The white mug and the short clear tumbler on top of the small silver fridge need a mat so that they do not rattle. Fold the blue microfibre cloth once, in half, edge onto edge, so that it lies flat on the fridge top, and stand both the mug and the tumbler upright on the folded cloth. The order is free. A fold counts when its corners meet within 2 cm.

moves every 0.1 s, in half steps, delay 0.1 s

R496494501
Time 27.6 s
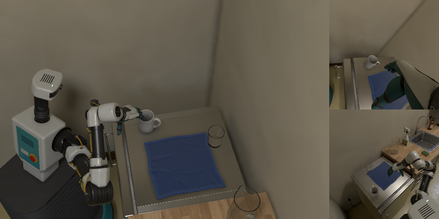C550 R453853528500600500557500582096t515488623i521606624m504606625r487607622l472604602e428857447

R496492501e510504502
R496486501e511498500
R494476500e514490501
R494466500501500499500e516482499
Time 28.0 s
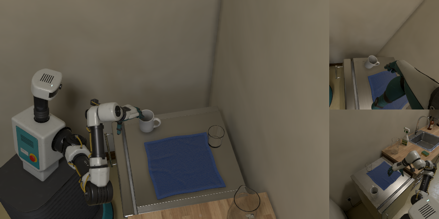C550 R453852527500600500557500582096t515488623i521606624m504606625r487607622l472604602e428856447

R494460500e520474498
R496454501e510460496
R496446501e492442491
R494442503e482432489
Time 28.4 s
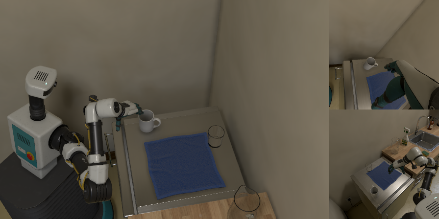C550 R453844527500600501557499582096t515488623i521606624m504606625r487607622l472604602e428848445

R494446503e496444493
R497450503e506454495
R498452504e509458495
R498454504e510460496
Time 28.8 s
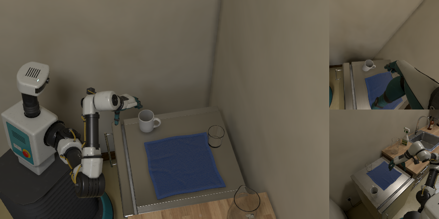C550 R453833526500600501557499582096t515488623i521606624m504606625r487607622l472604602e423833443

R497454506e507458496
R497456506e514464498
R497454503e511462498
R498452504e502454496
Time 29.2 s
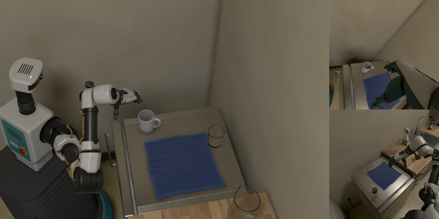C550 R453823526500600501557499582096t515488623i521606624m504606625r487607622l472604602e423820441

R498452504e502454496
R497456506e511464498
R497456506e506458497
R500456506e503456497
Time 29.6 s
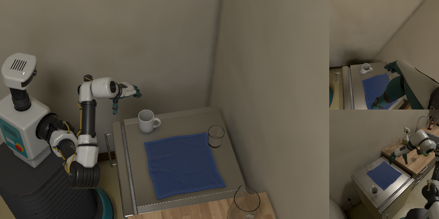C550 R453815527500600501557499582096t515488623i521606624m504606625r487607622l472604602e422811441

R498456504e503460497
R497456506e506462497
R497458506e511464498
R500456506e507460499
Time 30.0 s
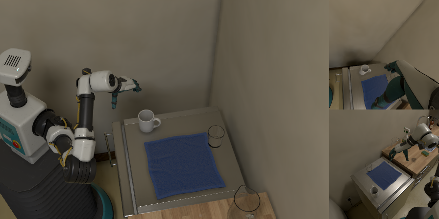C550 R453806527500600501557499582096t515488623i521606624m504606625r487607622l472604602e420798439

R500458506e507460499
R498458507e510466499
R498458507e513466499
R500458506e510464499
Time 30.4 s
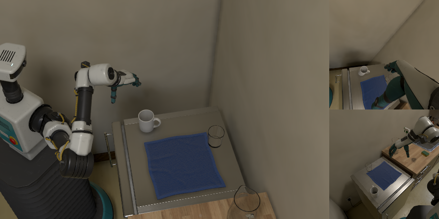C550 R453798527500600501557499582096t515488623i521606624m504606625r487607622l472604602e419790439

R500460506e511468500
R498460507e514470501
R498460507e516470499
R500458506e511466500
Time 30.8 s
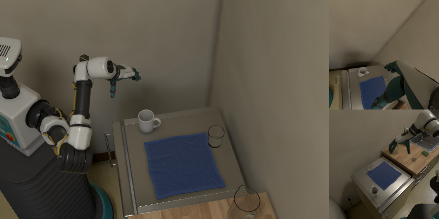C550 R453790527500600501557499582096t515488623i521606624m504606625r487607622l472604602e419781439

R498458507499500501500e508466500
R498456507e511464500
R498458507e525478501
R498466507e547500503
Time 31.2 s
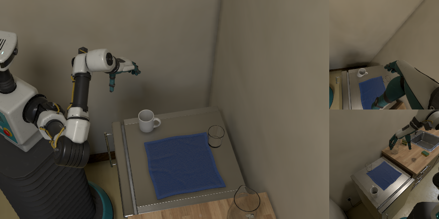C550 R453782527500600500557500582096t515488623i521606624m504606625r487607622l472604602e418771439

R500474506e538504503
R501482507e520500504
Re507500502
hold
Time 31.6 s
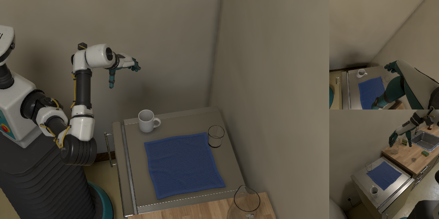C550 R453778527500600500557500582096t515488623i521606624m504606625r487607622l472604602e424769439

hold
hold
hold
hold
hold
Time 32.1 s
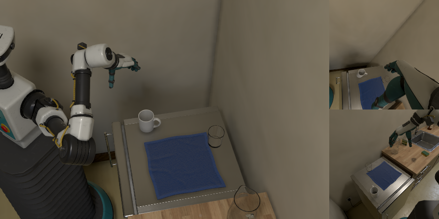C550 R453778527500600500557500582096t515488623i521606624m504606625r487607622l472604602e423769439

R504498507499500499500
R511502512497500497500
R518506516497502497500
R525508521497502497500
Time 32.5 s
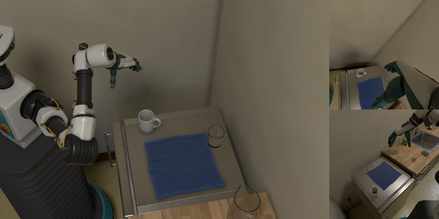C550 R455779528501600499557500582096t515488623i521606624m504606625r487607622l472604602e425770440

R530512524496502496500
R534518526495502494500
R538524530496504493500
R544528533496504493500
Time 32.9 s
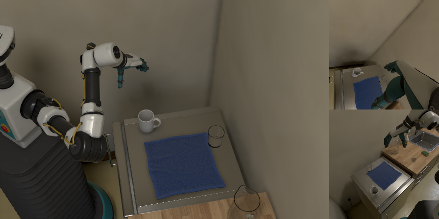C550 R463784532505600496559500580096t515488623i521606624m504606625r487607622l472604602e434774445

R547532536496506493500
R546538539498506491500
R546544542500508492500
R548548543500508492500
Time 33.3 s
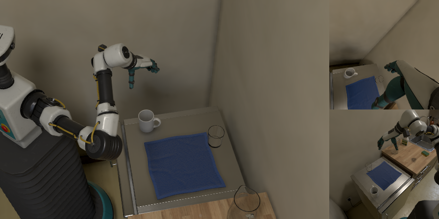C550 R472792538509599494562499578096t515488623i521606624m504606625r487607622l472604602e442780450

R546554544500510492500
R542560543502512493500e538578544
R537564540505514493500e538594550
R534568537505516493500e526600546
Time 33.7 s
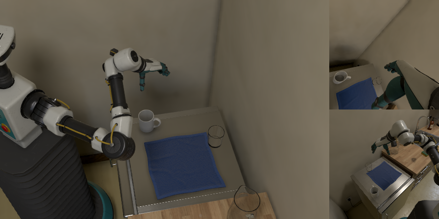C550 R483805546513599495568495573096t515488623i521606624m504606625r487607622l472604602e452796460

R527572532505518493500e515598543
R523574528506520495500e505600541
R519578523507522496500e494602538
R513582518507524499500e484604533
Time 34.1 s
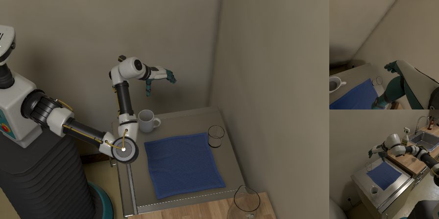C550 R489825553516599498579489560096t515488623i521606624m504606625r487607622l472604602e455823471

R511584512508526500500e475598529
R507588507507526502500
R503588500506526503500
R499590496504526504500
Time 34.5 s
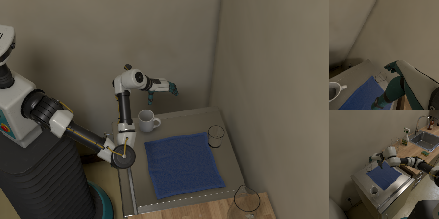C550 R491842554514599500588487546096t515488623i521606624m504606625r487607622l472604602e450840477

R495588491503524506500
R486586488500524506500
R482580484498524504500
R478574482498522504500
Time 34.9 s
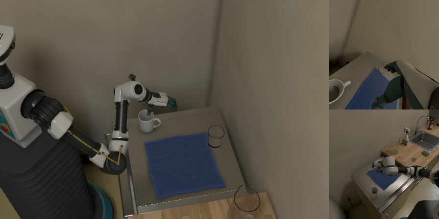C550 R490861551510600500595491528096t515488623i521606624m504606625r487607622l472604602e439857481

R477568481497520506500
R475560482496520504500
R474554483496518504500
R474546483496514504500
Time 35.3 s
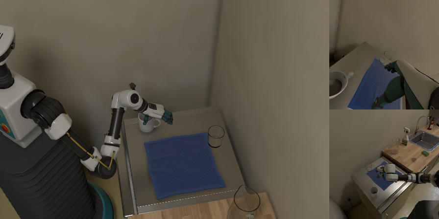C550 R485876547506600496599494513096t515488623i521606624m504606625r487607622l472604602e427868483

R478536485497512503500
R484528488496510501500
R488518492496506501500
R489510497499504501500
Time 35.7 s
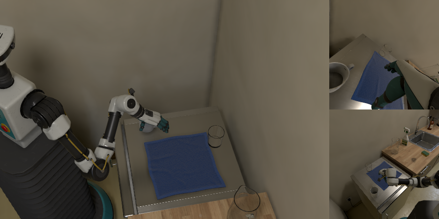C550 R480884543504600493600496505096t515488623i521606624m504606625r487607622l472604602e418874484

R494504500
hold
hold
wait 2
R497496503
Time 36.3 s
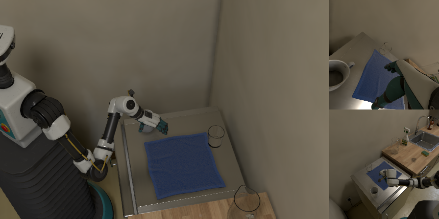C550 R480885542504600493600497504096t515488623i521606624m504606625r487607622l472604602e417874483

R496494504
hold
hold
hold
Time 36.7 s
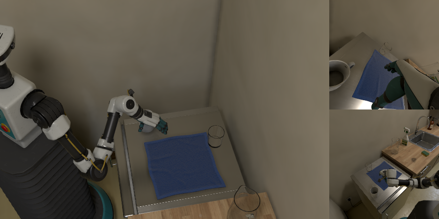C550 R480885543504600493600497504096t515488623i521606624m504606625r487607622l472604602e417874484

R499496501
hold
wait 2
R495516507t500511501i500489501m500488500r500488500l500491504
R493538510503498503500
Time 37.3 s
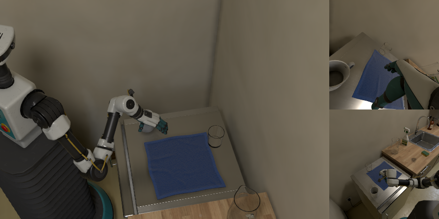C550 R480885543504600493600497504096t515488623i521605624m504606625r487606622l472604602e416875484

R490560512506496503500t500513501i500487500m500488500r500489500
R488574516507494502500t500512500i500489500m500488500r500489500l501493503
R487586518506494503500t500512500i500488500m500488500r500488500l501482503
R487588518506494503500t500512500i500488500m500488500r500488500l500481503
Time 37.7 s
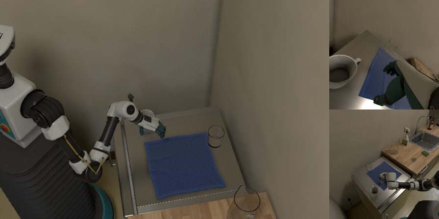C550 R478899546502600497600499507068t515505625i521588625m504589625r488590622l472593608e407879484

R491578514506496503500t500511500i500488500m500488500r500488500l500486501
R494566508504498502500t500510500i500488500m500488500r500488500l500496500
R497550503t500509500i500495500m500495500r500495500l500496500
R499534501t500502500i500496500m500495500r500495500
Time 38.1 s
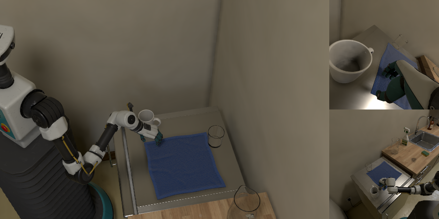C550 R476916548499600500600501510040t515518625i521573625m504574625r488574622l472575610e400880484

R499522501t500503500i500498500r500497500
R499518501m500499500r500493500l500495500
Rt501509498i500495499m500498499r500494500l500495500
Rt501516496i500492498m500496499r500495500l500495500
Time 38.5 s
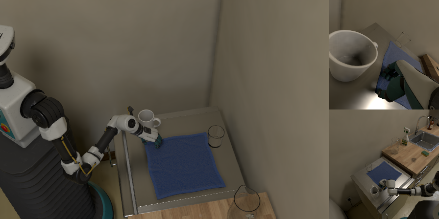C550 R476919548501600501600499510035t515521625i521570625m504571625r488569622l472570610e399881485

R497512500
R497510500499500501500t501508499m500497500r500498500
Rt500500501i500498501r500498500l500498500
Rt500496502i500500501r500498500l500497500
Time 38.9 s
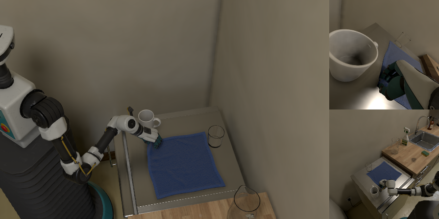C550 R477920548501600501599499510015t516535621i521564623m504567624r488565622l472567610e399881485

Rt500495502r500497500
R494510500m500499501r500497500l501497500
Rt500495501i500500501
hold
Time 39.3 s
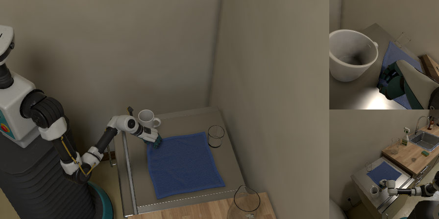C550 R477920548501600501599499510017t516533623i521564624m504566624r488562622l472564610e399881485

Rt500499500i500498500m500499500r500499500
R499510499t501511497i500493498m500496499l500499500
R500510500t502521493i500487496m500493498
R503508500t502524491i500486496m500493498r500499500
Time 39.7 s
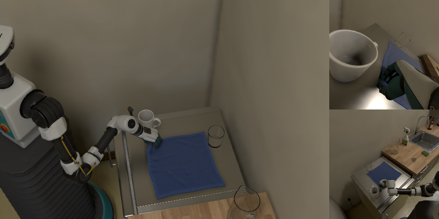C550 R477920548501600501599499510009t516537622i521560624m504563624r488560622l473562610e399881485

R501506501i500489497m500494499r500498500l500498500
R501506501t502518492i499489496r500498500
R504506502t502519491i499488496m500495499r500498500l500497500
R504506502t502520491i499487496m500495499r500498500l500497500
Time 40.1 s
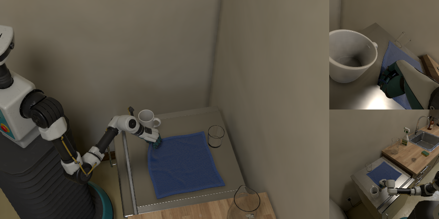C550 R478920548501600501599499510002t516541621i521558624m504558623r488558621l473560610e400881485

R504506502r500498500
R504506502t502521491i500486495m501495499r500498500l500498500
R506506500i500486495r500498500l500498500
R506506500t502522490m500495498
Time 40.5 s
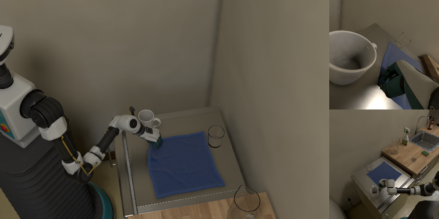C550 R479920548501600501599499510001t517540622i521557624m504556623r488555621l473557610e401880485

R504506502t502523490i499485495m500495498r500498500l500498500
Ri499485494
R501506501t502524489m500495498
Ri499484494m500494498r500499500l500498500
R500502500499498501500i498484494
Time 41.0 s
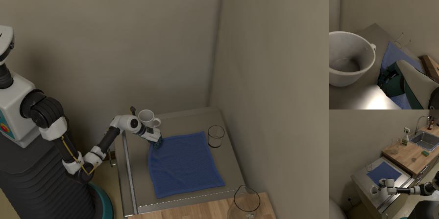C550 R479919548501600501599499510001t517540622i522556625m504555623r488553621l472555610e402880485

R499488493t502525489r500499500
R501472486501496501500i498484493m501494498r500499500
R502454482503492503500t502526488i499482493r500498500l500499500
R501446480503492503500
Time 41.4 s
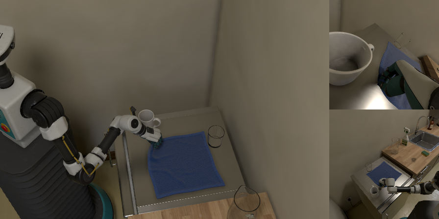C550 R480917547500600501599500512000t516541623i521557625m504554624r488552621l472553610e404879481

R499454484501494501500m500493497l500499500
R499468490t502527487r500499500l500499500
R499484499500498500500i498481492m500493497
R499494501
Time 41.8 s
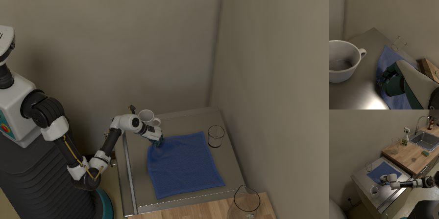C550 R480908543499600502599501516000t517540623i522556626m504554624r488550621l472552610e411873472

Rr500499500l500499499
Rm501492497
Ri494483493l500499500
hold
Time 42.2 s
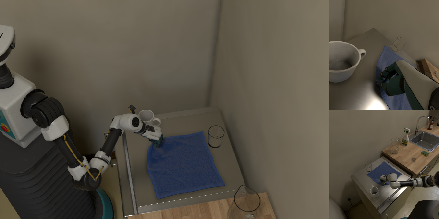C550 R480908543499600502599501517000t517541623i525555626m505554625r488549621l472551609e412872471

Rr500499500
Rt503527487i497481492
hold
R499494499500502500500m500492496l500499500
R500484489501510499500m500491496r500499500
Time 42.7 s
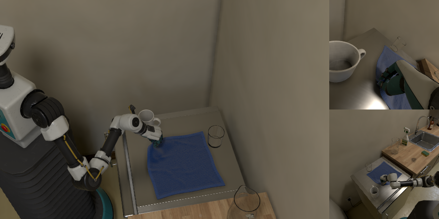C550 R480908543499600502599501517000t517542623i523555626m505554625r488548621l472550609e412872471

R502474476501518499500
R504464463500526500500
R506456456500534500500
R506454454501536499500
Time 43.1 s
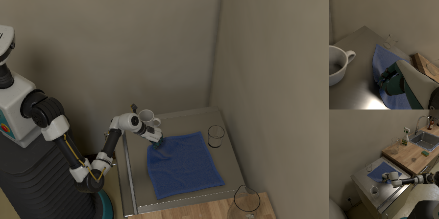C550 R481902536500600503600500501000t516542623i523555626m504554625r488547621l472549609e415868466

R505462458501536499500
R504470463503538497500
R504480469503538494500
R501484472505536493500
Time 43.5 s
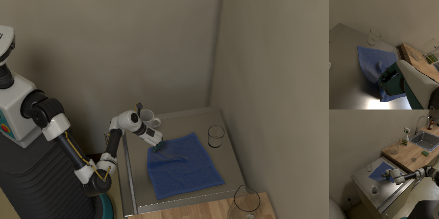C550 R483895527503600505597499474000t516542623i523555626m504554625r488547621l472549609e424857458

R501486475505536493500
R503488473503536494500
R503488473505536493500
R503488473505536493500
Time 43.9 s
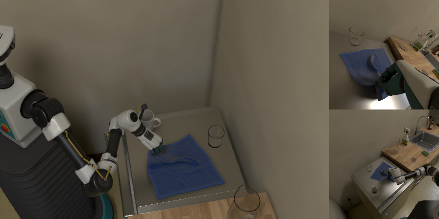C550 R484892521510599507586496449000t516542623i523555626m504554625r488547621l472549609e426854456

R503488473503536494500
R504492466500536492500
R509498456498534489500
R511506444493532487500
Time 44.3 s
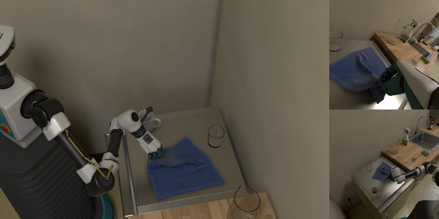C550 R485891513518598506569492428000t515542623i523555626m504554626r488547621l472549609e429850455

R514512435492532488500
R515520437492532497500i497481491
R517526444493532510500
R516530453496528520500
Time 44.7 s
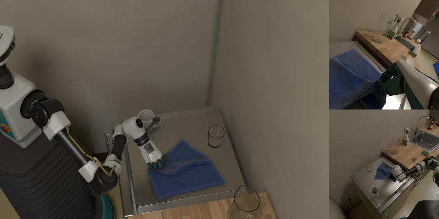C550 R489896498521598495547485413000t514542623i519555626m504554626r488547621l472549609e434839450

R516530461500526524500t505527487i501480491
R513532464503524527500
R513538464505520523500
R510546464507510513500
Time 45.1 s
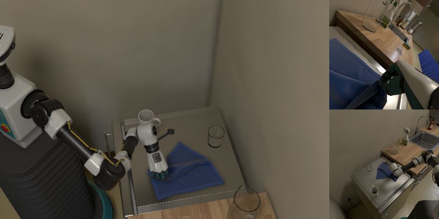C550 R492904489502600494533494406000t514542623i520555626m504555626r488547621l472549609e441829452

R504552469508500503500
R502544476509496498500
R502532485506496495500
R500514494
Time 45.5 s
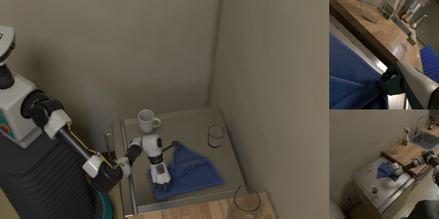C550 R493913484502600500534499406000t514542623i520555626m504555626r488547621l472549609e439831450

hold
hold
hold
hold
hold
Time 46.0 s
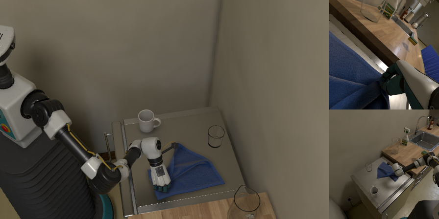C550 R493914483503600500534499406000t514542623i520555626m504555626r488547621l472549609e437833449

Rt504521490i500485493m501493496r499503501l500503500
Rt502503497i501499498m500503498r499510501l499511501
Rt501486501i500511499m500510499r499523502l500518501
Rt500481502i499513499m500511499r500516500l500516500
Rt500479502i499514499m500513500r501509499l500511499
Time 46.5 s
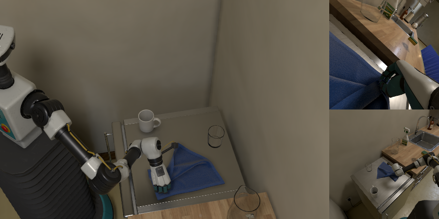C550 R493914483503600500534499406010t515536623i521561625m504561625r487563623l471563610e437833449

Rt500490501i500507500m500507500r501505498l501506499
Rt500497500i500502500l501504499
R499496501t500501500r500503500
R499490501496496498500i500499500
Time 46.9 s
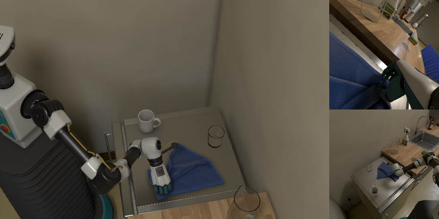C550 R493914483503600500534499406033t515523624i521571625m504571625r488570621l473572609e437833449

R497482503490492495500
R497472506485488492500
R497464506482486489500
R498462507479484489500
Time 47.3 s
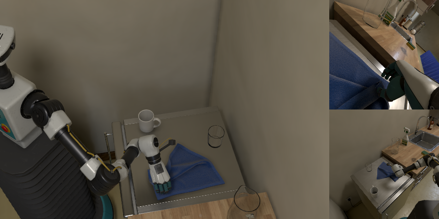C550 R493910483507599492540490409032t515523624i521570625m504571625r488570622l473572609e436835449

R501462510479482489500
R514466533489480494500
R531472561500476503500
R545478581511476509500
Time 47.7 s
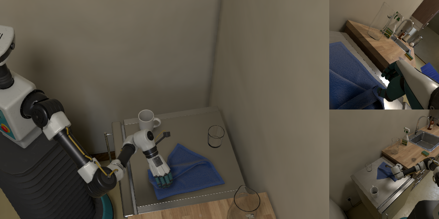C550 R496903488514598484552479417032t515523624i521570625m504571625r488570622l473572609e432842450

R550482590516482512500
R553488590518488516500
R553492590516494518500
R552494586513500520500
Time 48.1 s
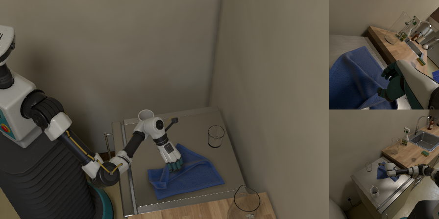C550 R506901506504600496563494422032t515523624i521570625m504571625r488570622l473572609e432855465

R548496581510508523500
R541496571509514524500
R533496557505516526500
R526496544502518526500
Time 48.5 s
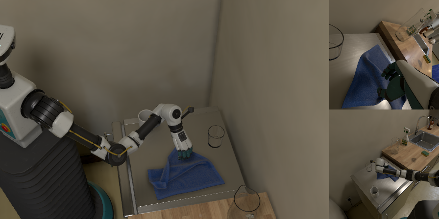C550 R516900524483599504555513418032t515523624i521570625m504571625r488570622l473572609e440860502

R521496538500518524500
R517496533502516520500
R510496523501512516500
R505496514501508510500
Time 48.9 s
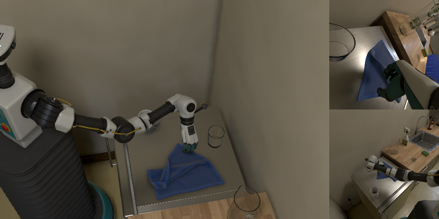C550 R520900531469595508544521413032t515523624i521570625m504571625r488570622l473572609e446851519

hold
hold
hold
hold
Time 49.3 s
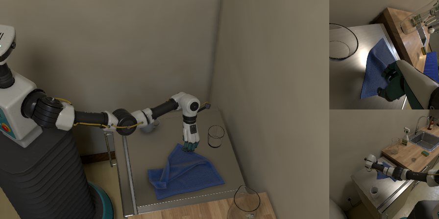C550 R520900533467594509541523412032t515523624i521570625m504571625r488570622l473572609e448846524

hold
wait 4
R494494497
R493494495
hold
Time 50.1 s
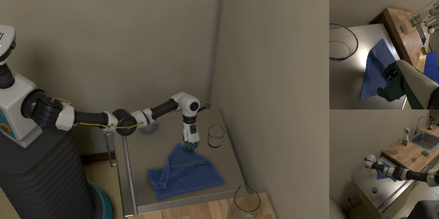C550 R520900532467594509541523412032t515523624i521570625m504571625r488570622l473572609e448846524

hold
hold
R491500502497506497500
R486504505495514494500
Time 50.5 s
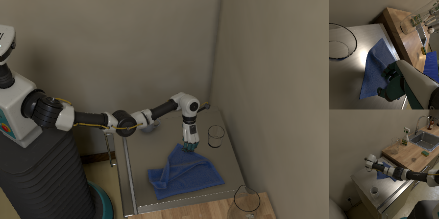C550 R520900532467594509541523412032t515523624i521570625m504571625r488570622l473572609e448847524

R480508508493522490500
R478510509492526486500
R477514510491528484500
R475514512491530484500
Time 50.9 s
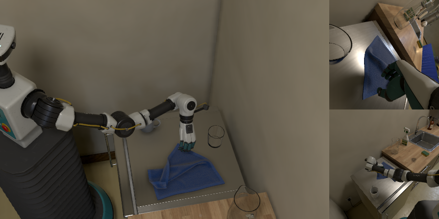C550 R517903534477597508527514405032t515523624i521570625m504571625r488570622l473572609e445851525

R474514513491530484500
R475514512491530484500
R477514513491530484500
R477516513489530485500
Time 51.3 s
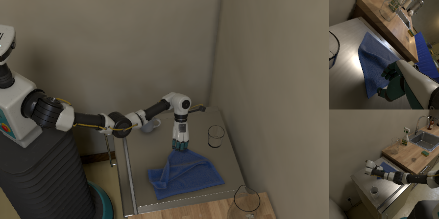C550 R513907536489599506508507401032t515523624i521570625m504571625r488570622l473572609e442853527

R478524512491526487500
R483532508493520490500
R490536504497512494500
R494532500
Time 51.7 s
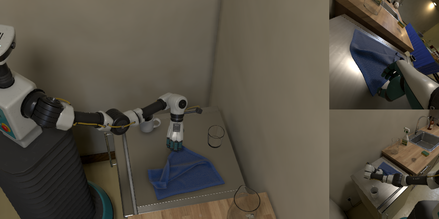C550 R510913539499600500490500401032t515523624i521570625m504571625r488570622l473572609e440854532

R497526500
R497520500
R497508500
hold
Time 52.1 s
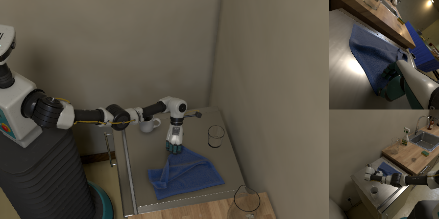C550 R510919539500600500487500401031t515524624i521570625m504570625r488570622l473572609e441850536

Rt501503499r500496500l500496500
Rt501507499i500498500m500499500
Rt501510498i500496499
R494502497t502517495i500492498m500496499
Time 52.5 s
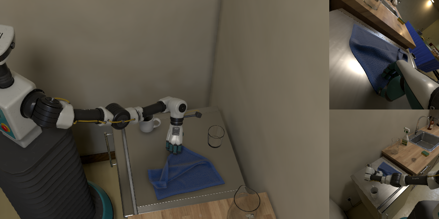C550 R510919539500600500487500401029t515526624i521570625m504570625r488567622l473569609e441850536

R493502495t502525491i500486496m500493498r500499500l500499500
R495500494t502521492i500488497m500493498r500498500l500498500
R495498494i500491498m500494499r500497500l500497500
R496498493t501512496i499490498m500495500r500497500l500497500
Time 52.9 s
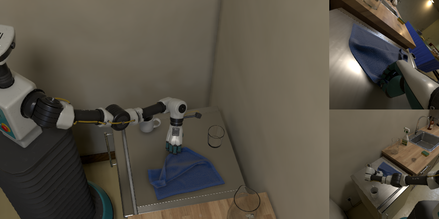C550 R510920538500600500488500401003t517545619i521562623m504564623r488565622l472567609e440851534

R495498491t501512495m500495500r500497500l500497500
R495498491t501514494i500489497m500494499r500497500l500496500
R495500491t501515493i500487496m500494498r500497500l500496500
R493500493r500497500
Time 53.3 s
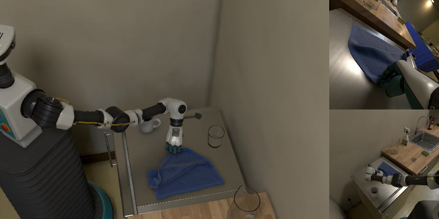C550 R510920537500600500488500401001t517545620i520561624m504561624r488561622l472564609e440853533

R493500493t501516493i499487496m501494499l500498500
R495500491t501517492r500498500
Ri500486495m500494498l500499500
R495500494t502518492m500494498r500498500l500499500
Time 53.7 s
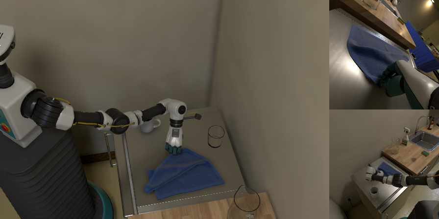C550 R510919536500600500488500401001t517544620i520561624m504560624r488558622l472560609e439854532

Rl500499500
Ri499485495l500499500
R496500496500498500500t501519491m500493497l500499500
R499492493499492501500r500499500l500499500
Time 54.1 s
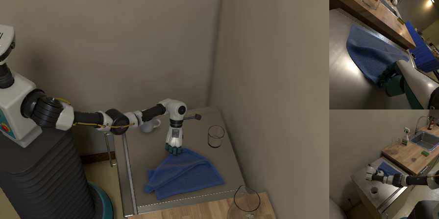C550 R510919536500600500488500401001t517545621i521561625m504560625r488557622l472559609e439854531

R502484490496486501500i499484494m500492497l500499500
R506474489496482501500l500499500
R507466490499478501500
R509462489496476501500t502520490r500499500
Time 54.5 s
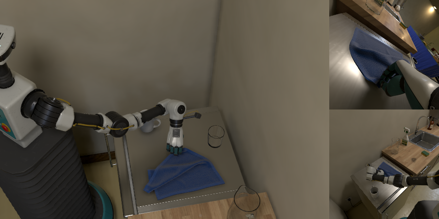C550 R511916534499600498499498400001t517545621i520561625m504559625r488556622l472558609e438857527

R507466490496476501500i500483494
R506472492497480503500
R505478493499486501500l500499500
Rm501492497
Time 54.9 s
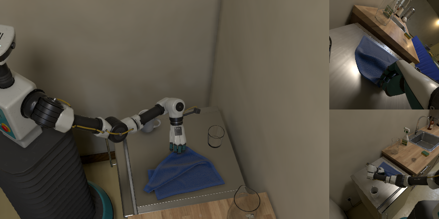C550 R513911532498600496513496401001t518545621i521561625m504559625r488555622l472558609e438859524

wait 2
Rr500499500
hold
Rt501521490
Ri499483494
hold
Ri499482493m500491496l501499500
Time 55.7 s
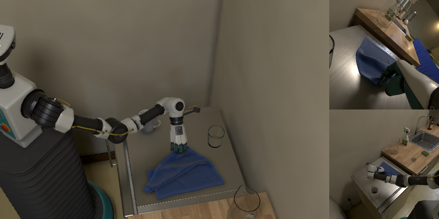C550 R514910532498600495516496401000t518545621i521561626m504559625r488554622l472556609e438859523

Rt501521489i499481493
Rr500499500
R499496499
Rl500499500
hold
Rt501522489
hold
R503490492500494500500
R514482477499486501500
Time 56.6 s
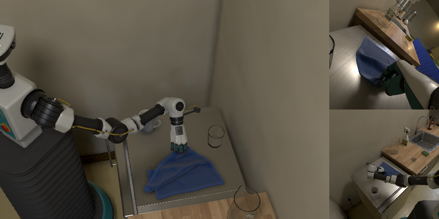C550 R514910532498600495516496401000t518545622i522561626m503559625r488553622l473555609e438859523

R529472457499478501500
R542462439500468500500
R557458426500464500500
R566462421501462501500t500522489
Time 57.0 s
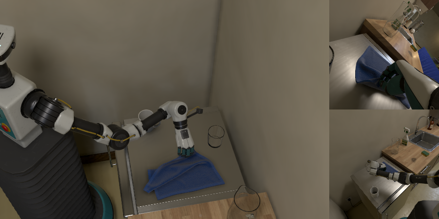C550 R522904522498600494535495406000t519545622i522561626m503558625r488553622l473555609e440860515

R570472422503462500500
R570488428503462500500
R561504439503462500500
R550516448504460499500
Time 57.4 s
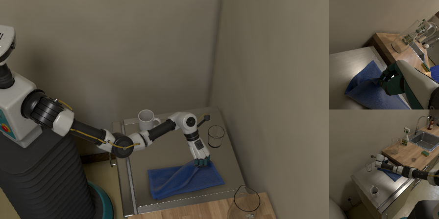C550 R539901504498600496562498422000t519545622i522561626m503558625r488553622l473555609e446853499

R540530461503462497500
R530544470503464497500
R519552480504472496500
R512548486504482496500
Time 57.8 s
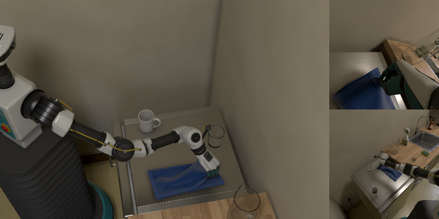C550 R546908497500600497579499439000t520545622i522561626m503558625r488553622l473555609e447852495

R505534493504490496500
R499514499
hold
hold
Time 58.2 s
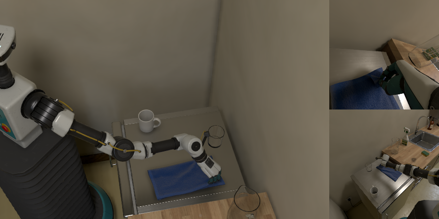C550 R548915496502600500583499444000t520545622i522561626m503558625r488553622l473555609e447853495

hold
hold
hold
R496494501
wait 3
Rt499518491i498483494m501494497r500501500l500501501
Rt497503498i499493497m501501499r499508501l499508501
Rt496485502i499504499m501509500r500510500l500510500
Rt496479502i500508499m500512500r500514500l500514500
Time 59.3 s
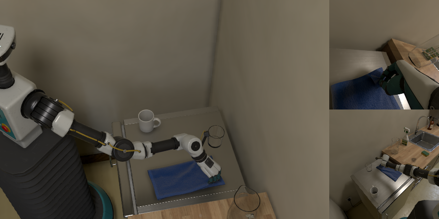C550 R548914496502600500583499444000t519545622i521561626m504558625r487555622l472557610e447853495

Rt496478502i500511500m500511500r500511500
Rt498489501i500506500m500505500l500507500
Rt500497501r500503500
hold
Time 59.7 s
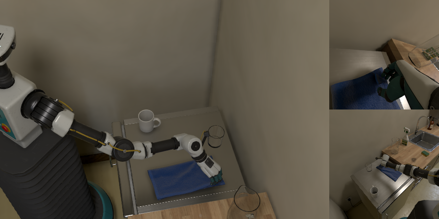C550 R548914496502600500583499444033t515523624i521570625m504571625r487570622l472571610e447853495

R496488501499496501500
R497478500495490507500
R497466500493484510500
R497456503491480511500
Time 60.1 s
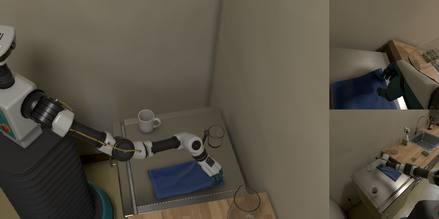C550 R548911496498600497586500450032t515524625i521570625m504570625r487570622l472572609e448851494

R497452506488476514500
R498450513488472514500
R496454525490470512500
R494458544490468512500
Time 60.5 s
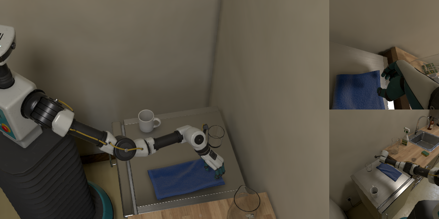C550 R548903498491599489594505465032t515524625i521570625m504570625r487570622l472572609e449849494

R495462556491468514500
R495464562491466514500
R493464561490466512500
R493466558488466511500
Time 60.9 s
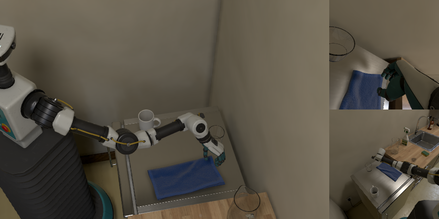C550 R547895509485597478599512488032t515524625i521570625m504570625r487570622l472572609e451847500

R492468556487466509500
R492468556487466509500
R492468553487466509500
R492470551486466508500
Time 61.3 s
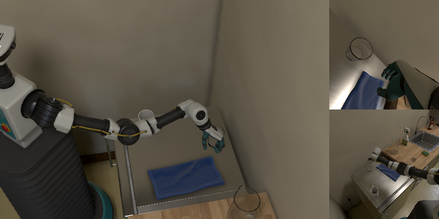C550 R546889521485593465597520512032t515524625i521570625m504570625r487570622l472572609e453844510

R492472548483468508500
R491474544480468508500
R491474544480468508500
R491476541480470505500
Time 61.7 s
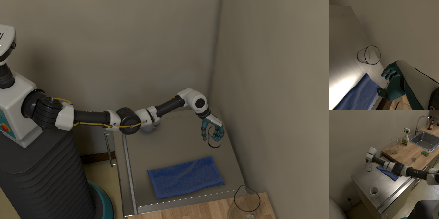C550 R546884531490586450590529532032t515524625i521570625m504570625r487570622l472572609e453839521

R490476539480472505500
R490478536480472505500
R492480532483476505500
R493484522487482504500
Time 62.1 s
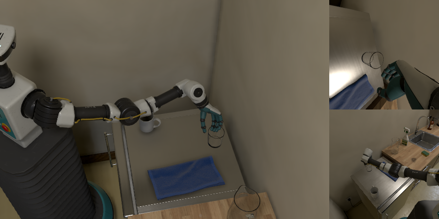C550 R545879540500577436580539546032t515524625i521570625m504570625r487570622l472572609e452834532

R494488514493490501500
R494494503497496500500
R494496500
hold
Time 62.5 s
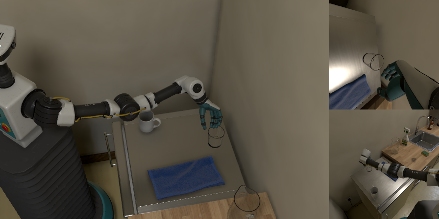C550 R545878541502574433577541548032t515524625i521570625m504570625r487570622l472572609e452833534

hold
hold
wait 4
R493496495
hold
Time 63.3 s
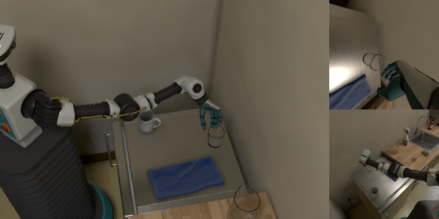C550 R545878541502574433577541548032t515524625i521570625m504570625r487570622l472572609e452833534

hold
R496494498
hold
R496496498501498499500t500494500i500506501m500506501r500506500l500506500
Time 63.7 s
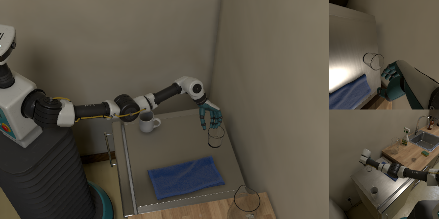C550 R545878541502574433577541548032t515524625i521570625m504570625r487570622l472572609e452833534

R497502506504496496500t500482500i500518501m500516501r500513500l500518500
R499512514512494492500t500471500i500528500m500528500r500522501l499523497
R503522524518488487500t500472498i500529498m500525500r500524500l500521494
R507528529522484483500t500481498i500518498m500520499r500519499l501514494
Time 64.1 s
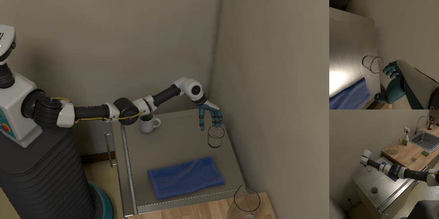C550 R546882545510579439577533555085t515497625i521598626m504596626r487592623l472595607e450839530

R509530530525484483500t500491498r500512499
R507528529526484481500r500508499l500505497
R505526526523484481500
R503528521522484483500
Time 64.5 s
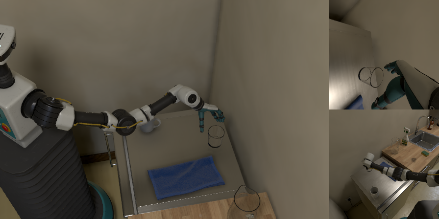C550 R549888551525585455573514567096t515488623i521606624m504606625r487605622l473602604e448847525

R501522513516486488500
R498516507512490492500
R498504504506496495500
hold
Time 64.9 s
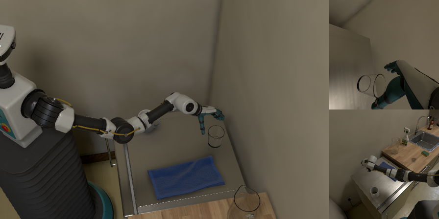C550 R550893554536587467567501574096t515488623i521606624m504606625r487606621l473602603e445853519

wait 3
R496496498
hold
hold
R502514493
R509532486
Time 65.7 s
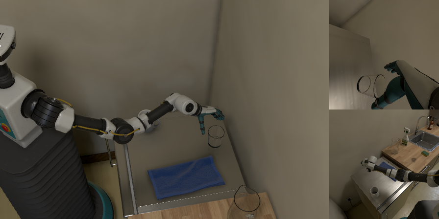C550 R550893554536587467567500574096t515488623i521606624m504606625r487606621l473602603e445853518

R515542484
R516544482
R513538485
R509526489
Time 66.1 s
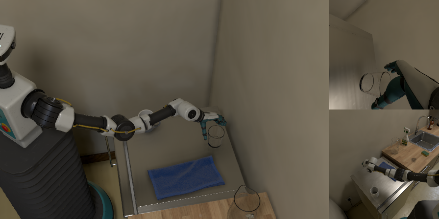C550 R554904551536587467568501574096t515488623i521606624m504606625r487606621l473602603e447849523

R502512493
hold
hold
hold
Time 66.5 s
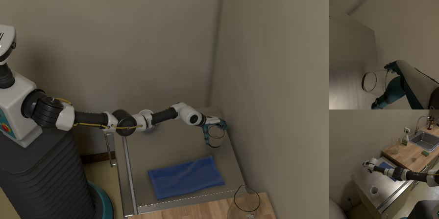C550 R555907549536587467568500574096t515488623i521606624m504606625r487606621l473602603e448847524

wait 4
R496494501
hold
R494494500
hold
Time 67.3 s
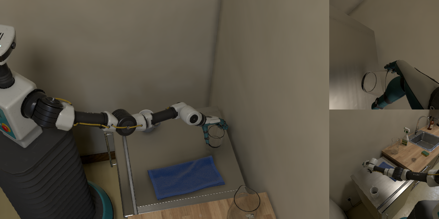C550 R555907550536587467568500574096t515488623i521606624m504606625r487606621l473602603e448846525

Rt500510501i500495501m500493500r500493500l500494503
Rt500516501i500488501m500487500r500487500l500489505
Rt500515501i500486501m500487500r500487500l500489505
Rt500512500i500489500m500488500r500488500l500488502
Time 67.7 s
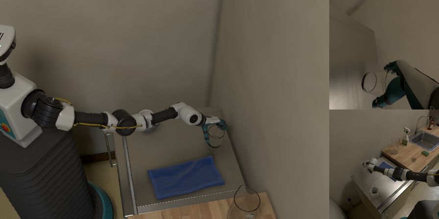C550 R555907550536587467568500574087t515497624i521599626m504599625r487599621l473595607e448847524

Rt500511500i500489500m500488500r500487500l500495501
Rt500502500i500501500m500500501r500496500l500501500
Rt500515500i500496501m500499500
Rt501529498i500491501m500496500r501499500
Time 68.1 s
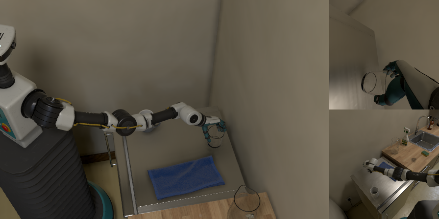C550 R555907550536587467568500574071t516503624i521589626m504590626r487587621l473587610e448847524

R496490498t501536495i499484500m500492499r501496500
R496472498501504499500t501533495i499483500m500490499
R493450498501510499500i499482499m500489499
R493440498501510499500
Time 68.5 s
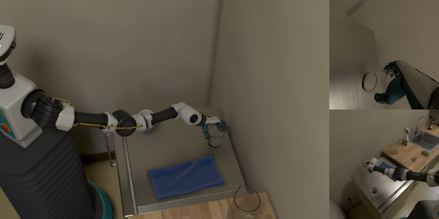C550 R555905550536587466568500573068t516508625i521591626m504592626r487589621l473589609e448848523

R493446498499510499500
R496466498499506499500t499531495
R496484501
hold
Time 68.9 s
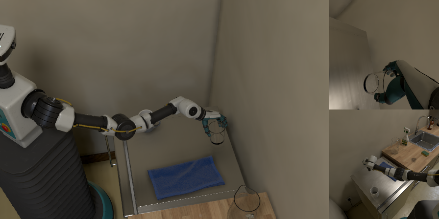C550 R555896549534587464573500568067t517508625i521589626m503592626r487590621l473589609e447849521

Ri499486500m501489499
R495494494
R490490474503506503500
R484488450507512505500
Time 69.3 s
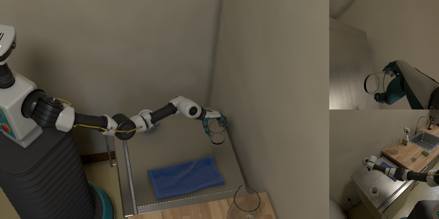C550 R555896549534587464573500568067t517508625i521588626m503592626r487590621l473589609e447850520

R475486423508518506500t498531495m502489499
R467486402510524507500
R461486395511526509500
R453488396510526507500
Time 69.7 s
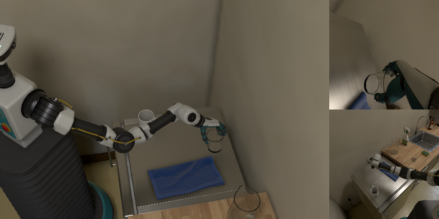C550 R549894531524591466583499556067t516508625i522588626m504592626r487590621l473589609e445854496

R452492400508524506500
R450496404507524505500
R453504413504524502500
R458510422503522500500t497531495
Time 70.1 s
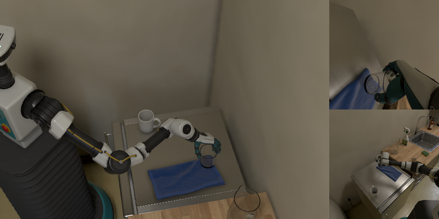C550 R540894513515593468590500543067t516508625i522588626m504592626r487590621l473589609e443848473

R471522448501514501500
R485532478
R494532497
R498524504500502500500
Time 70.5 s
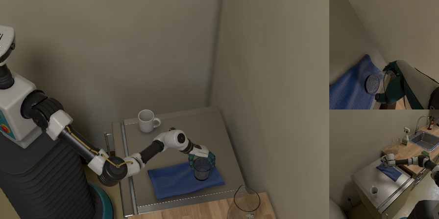C550 R534900501511594468594500533067t514508625i522588626m504592626r487591621l473589609e442840460

R499512501
hold
R497496500t500531495
hold
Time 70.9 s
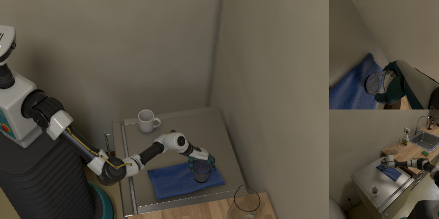C550 R534904502511594468595500532067t514508625i522588626m504592626r487591621l473589609e440844463

R497498500t500528496i499488500m501490499
Rt500513499i499495500m500495500r500497500
Rt500499500i500501500m500501500r500501500
Rt500497500i500503500m500503500r500503500l500502499
Rt500496500i500504500m500505500r500505500l500504498
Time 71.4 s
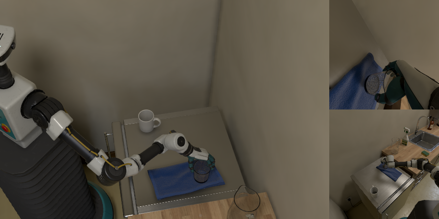C550 R534904501511594468595500532070t515506625i522589626m504593626r487592621l473589609e440845463

Rt500485499i500513499m500512499r500510500l500508497
Rt500481498m500511500r500512500l499513495
Rt500486498l499511495
Ri499504499r500505500l499507496
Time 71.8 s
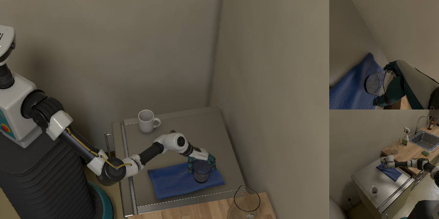C550 R534904501511594468595500532094t515493624i522601625m504604625r487602622l473595607e440845463

Ri499503499l499506497
hold
hold
hold
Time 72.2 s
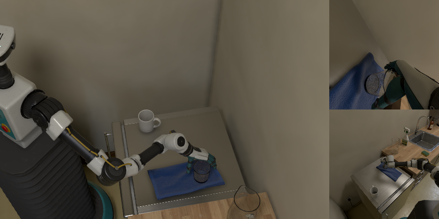C550 R534904501511594468595500532096t515487623i521605624m504606626r487607622l472603603e440845463

hold
hold
R495480507
R492456515
R489432524
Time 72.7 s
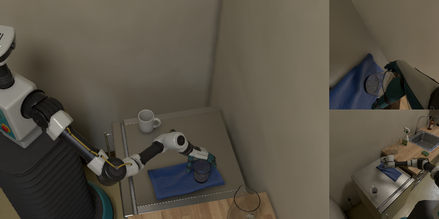C550 R534902502511594468595500533096t515487623i521605624m504606626r487607622l472604602e440844462

R486418532501498501500
R471436548504490507500
R452466572506482516500
R438492584510474520500
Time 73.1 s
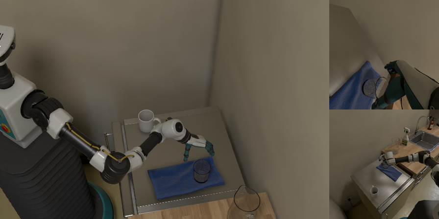C550 R528888513508595471592504539096t515487623i521605624m504606626r487607622l472604602e446830459

R434502588512470522500
R431504585513470523500
R431500582515470522500
R432496576515470519500
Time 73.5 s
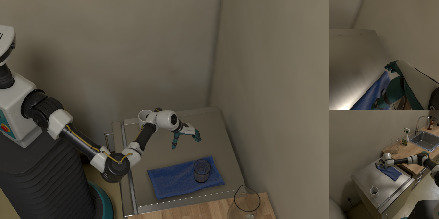C550 R513889532498598481579513559096t515487623i521605624m504606626r487607622l472604602e445836462

R430496575515470519500
R430496575518470519500
R430494575519470518500
R433496572519472518500
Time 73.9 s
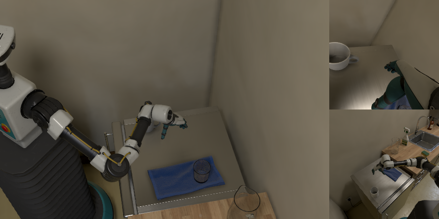C550 R500889546489599490564515575096t515487623i521605624m504606626r487607622l472604602e444841465

R436500567519472518500
R441504563521474516500
R445506559521476516500
R448506556519476515500
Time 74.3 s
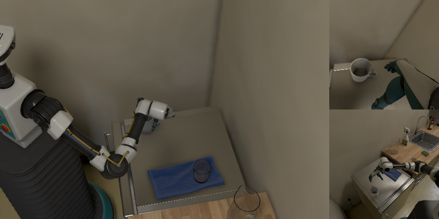C550 R485890561476597502544509589096t515487623i521605624m504606626r487607622l472604602e441852473

R451508553521476514500
R459508544518480511500
R469506531512486508500
R482502519507492505500
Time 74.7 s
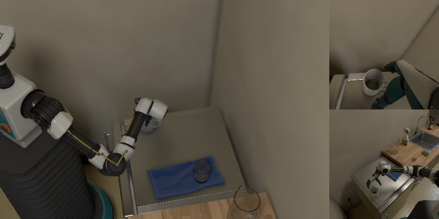C550 R476892571467594509530501596096t515487623i521605624m504606626r487607622l472604602e438858479

hold
hold
hold
R497496500
hold
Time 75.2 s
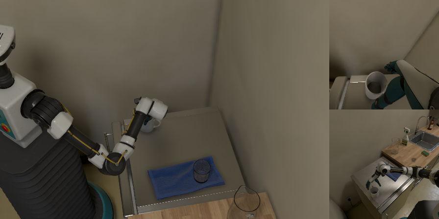C550 R475892572466594510528500596096t515487623i521605624m504606626r487607622l472604602e438859480

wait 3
R499498501
R501500501
hold
R499498501
hold
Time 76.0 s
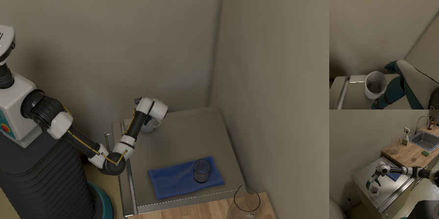C550 R475892572466594510528500596096t515487623i521605624m504606626r487607622l472604602e438859481

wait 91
R491514505
R486532508
R480546508
R480548508
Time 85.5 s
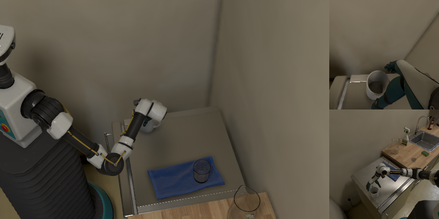C550 R473897573466594510528500596096t515487623i521605624m504606626r487607622l472604602e435861482

R481540506
R486530505500500500500
R491516502
hold
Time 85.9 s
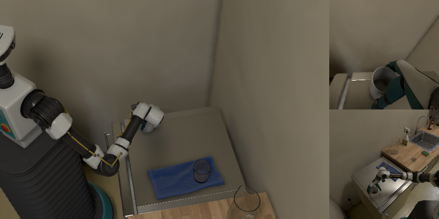C550 R470906574466593510528500596096t515487623i521605624m504606626r487607622l472604602e430867485

hold
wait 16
Rt500515502i500486502m500491500r500490500l501493504
Rt500517502i500483502m500488500r500488500l501491505
Rt500515501i500485501m500489500r500488500l500491504
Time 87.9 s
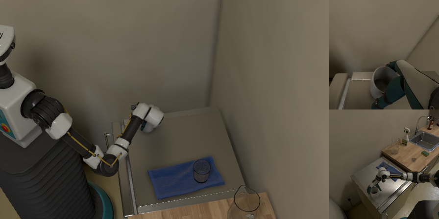C550 R470906574466593510528500596096t515490624i521602625m504604626r487604622l472603603e430867485

Rt500510500i500505500m500489500r500488500l500490504
Rt500497500m500488500r500488500l500488502
Rt500499500i500504500m500497500r500494500l500496501
Rt501512500i500490500m500500499r500501500l500503499
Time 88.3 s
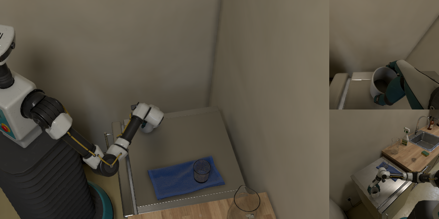C550 R470906574466593510528500596079t515500624i521599626m504591626r487586622l473585610e430867485

Rt501529498i500483500m500499499
Rt502537496i500481500m500493499
Rt501533496m500490499
R499492501500498500500t501533495i500482500m501487499r500497500l500498500
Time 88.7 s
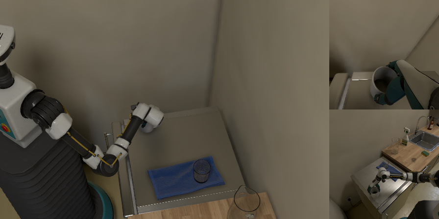C550 R470906574466593510528500596072t515506624i521592625m504593625r487588622l473590609e430867485

R499480501500490500500
R500466500500484500500r501495500
R500456500500480500500
R499454501501480499500
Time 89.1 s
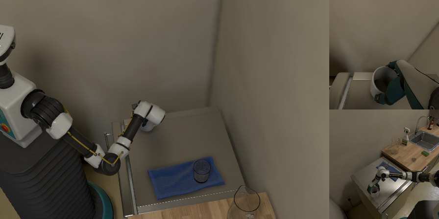C550 R470902574465593507520500598071t515506624i521592625m504593625r488587622l473588609e433864486

R499460501501482499500
R499472501500488500500
hold
R497492500
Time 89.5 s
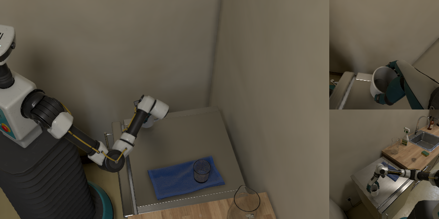C550 R471896574465593504509500600071t515506624i522591625m504593625r488587622l473588609e436862488

hold
hold
R509494478500496500500
R522494453500492500500
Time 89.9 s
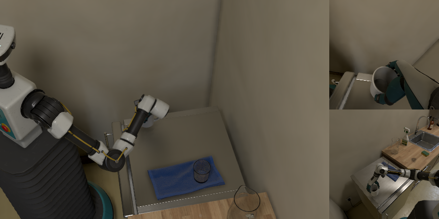C550 R470895574464593503509500600071t515506624i522591625m504593625r488587622l473588609e436862487

R534494428500488500500t503533495i499482500m500487499
R542492413500484500500
R545490401500484500500
R545492399497484500500
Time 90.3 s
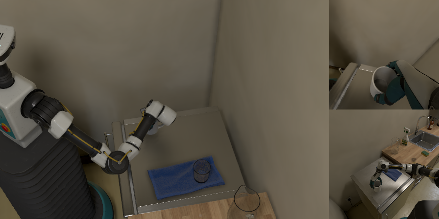C550 R478895560464593500501500600071t516506625i521591625m504593625r488587622l473588609e443852477

R544492400497488500500
R540494401500490500500
R540494396500492500500
R538494397500494500500
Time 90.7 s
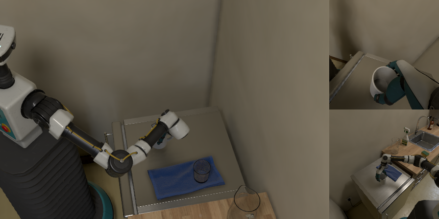C550 R489895535464593496490500600071t516506625i521592625m504593625r488587622l473588609e448834465

R533496397
R527498394
R522498391500502500500
R517498392500504500500t500533495r500496500
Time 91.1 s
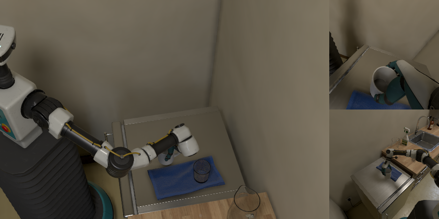C550 R496895515464593496489500599071t516506625i521591625m504593625r488587622l473588609e450826462

R516504399499506499500
R512512413
R504524448500502500500
R496532484
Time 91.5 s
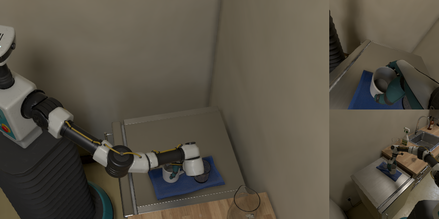C550 R501897493465594498492500600071t515506625i521591625m504593625r487587622l473588609e450822460

R494530503
R494522505
R494510505
R494500503499500499500
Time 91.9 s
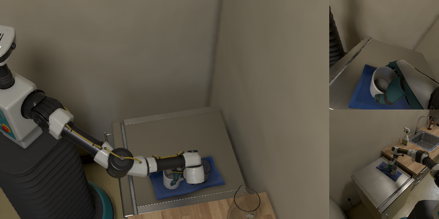C550 R501904491464593498493499600071t515506624i521591625m504593625r487587622l473588609e449830464

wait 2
R494500503t500525498i499487501m500491500r500497500
Rt500509500i500496500m500497500r500499500
Rt500499500i500501500m500501500r500501500l500501500
Rt500497500i500503500m500503500r500503500
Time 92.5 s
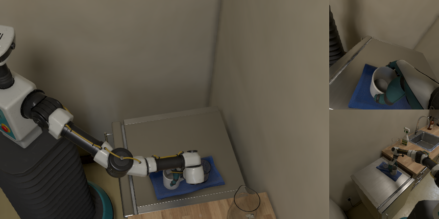C550 R501904491465594498492500600073t516505624i521592625m504593625r487587622l473588609e449830464

Rt500496500i500505500m500505500r500505500l500505499
Rt500486499i500511499m500514500r500516500l500515494
Rt500484498i500511499m500511500l500513494
Rt500489498i500505500
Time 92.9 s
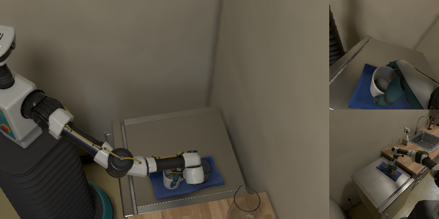C550 R501905491465593498493500600086t516498625i521599625m504600625r487594622l472595607e449831464

Ri500502500m500501500r500506499l499504498
hold
Rr500502500
hold
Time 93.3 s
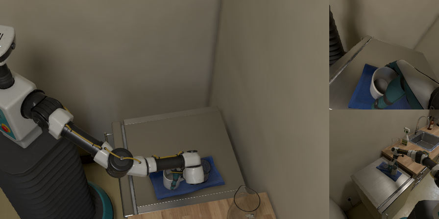C550 R501905491465594498493500600096t516487623i521605624m504607625r487606621l472603603e449830464

R496496501
Ri499501500
hold
hold
hold
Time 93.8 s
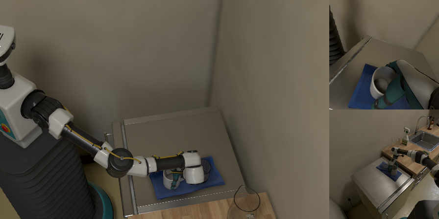C550 R501905491465594498493500600096t516487623i521606624m504607625r487607622l472604602e449831464

hold
R496492501i501500500
R503474503
R511452503
R518430502
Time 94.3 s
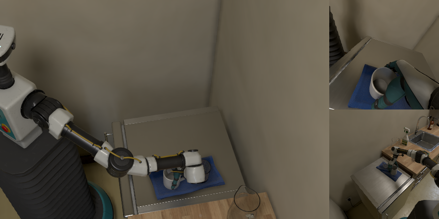C550 R502902491465594497493500600096t516487623i521606624m504607625r487607622l472604602e450830464

R521418502499498499500
R518412505494490497500
R511410506492480494500
R505418506489474491500
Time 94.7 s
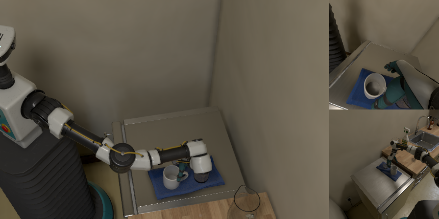C550 R507885492466594493487502599096t516487623i521606624m504607625r487607622l472604602e452823465

R503426506486474491500
R498444504489480494500
R497460503493486495500
R496478501497492497500
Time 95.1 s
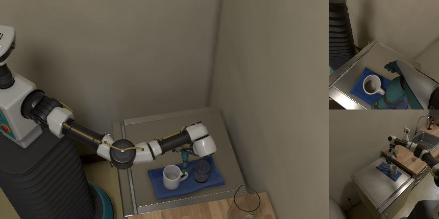C550 R509872492474595481471511595096t516487623i521606624m504607625r487607622l472604602e454817465

hold
hold
R493498501
hold
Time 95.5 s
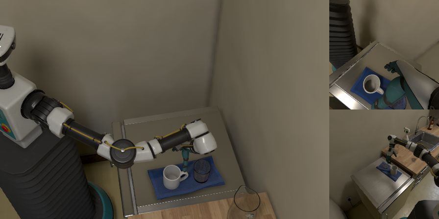C550 R510870492475595480469512594096t516487623i521606624m504607625r487607622l472604602e454817466

hold
hold
hold
hold
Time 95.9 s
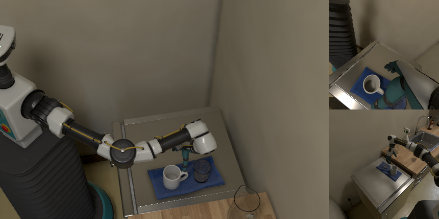C550 R510870492475595480469512594096t516487623i521606624m504607625r487607622l472604602e454817466

hold
hold
hold
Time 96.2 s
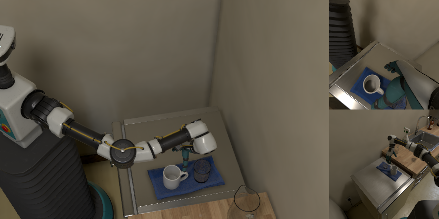C550 R510870492475595480469512594096t516487623i521606624m504607625r487607622l472604602e454817466

hold
hold
hold
hold
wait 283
done
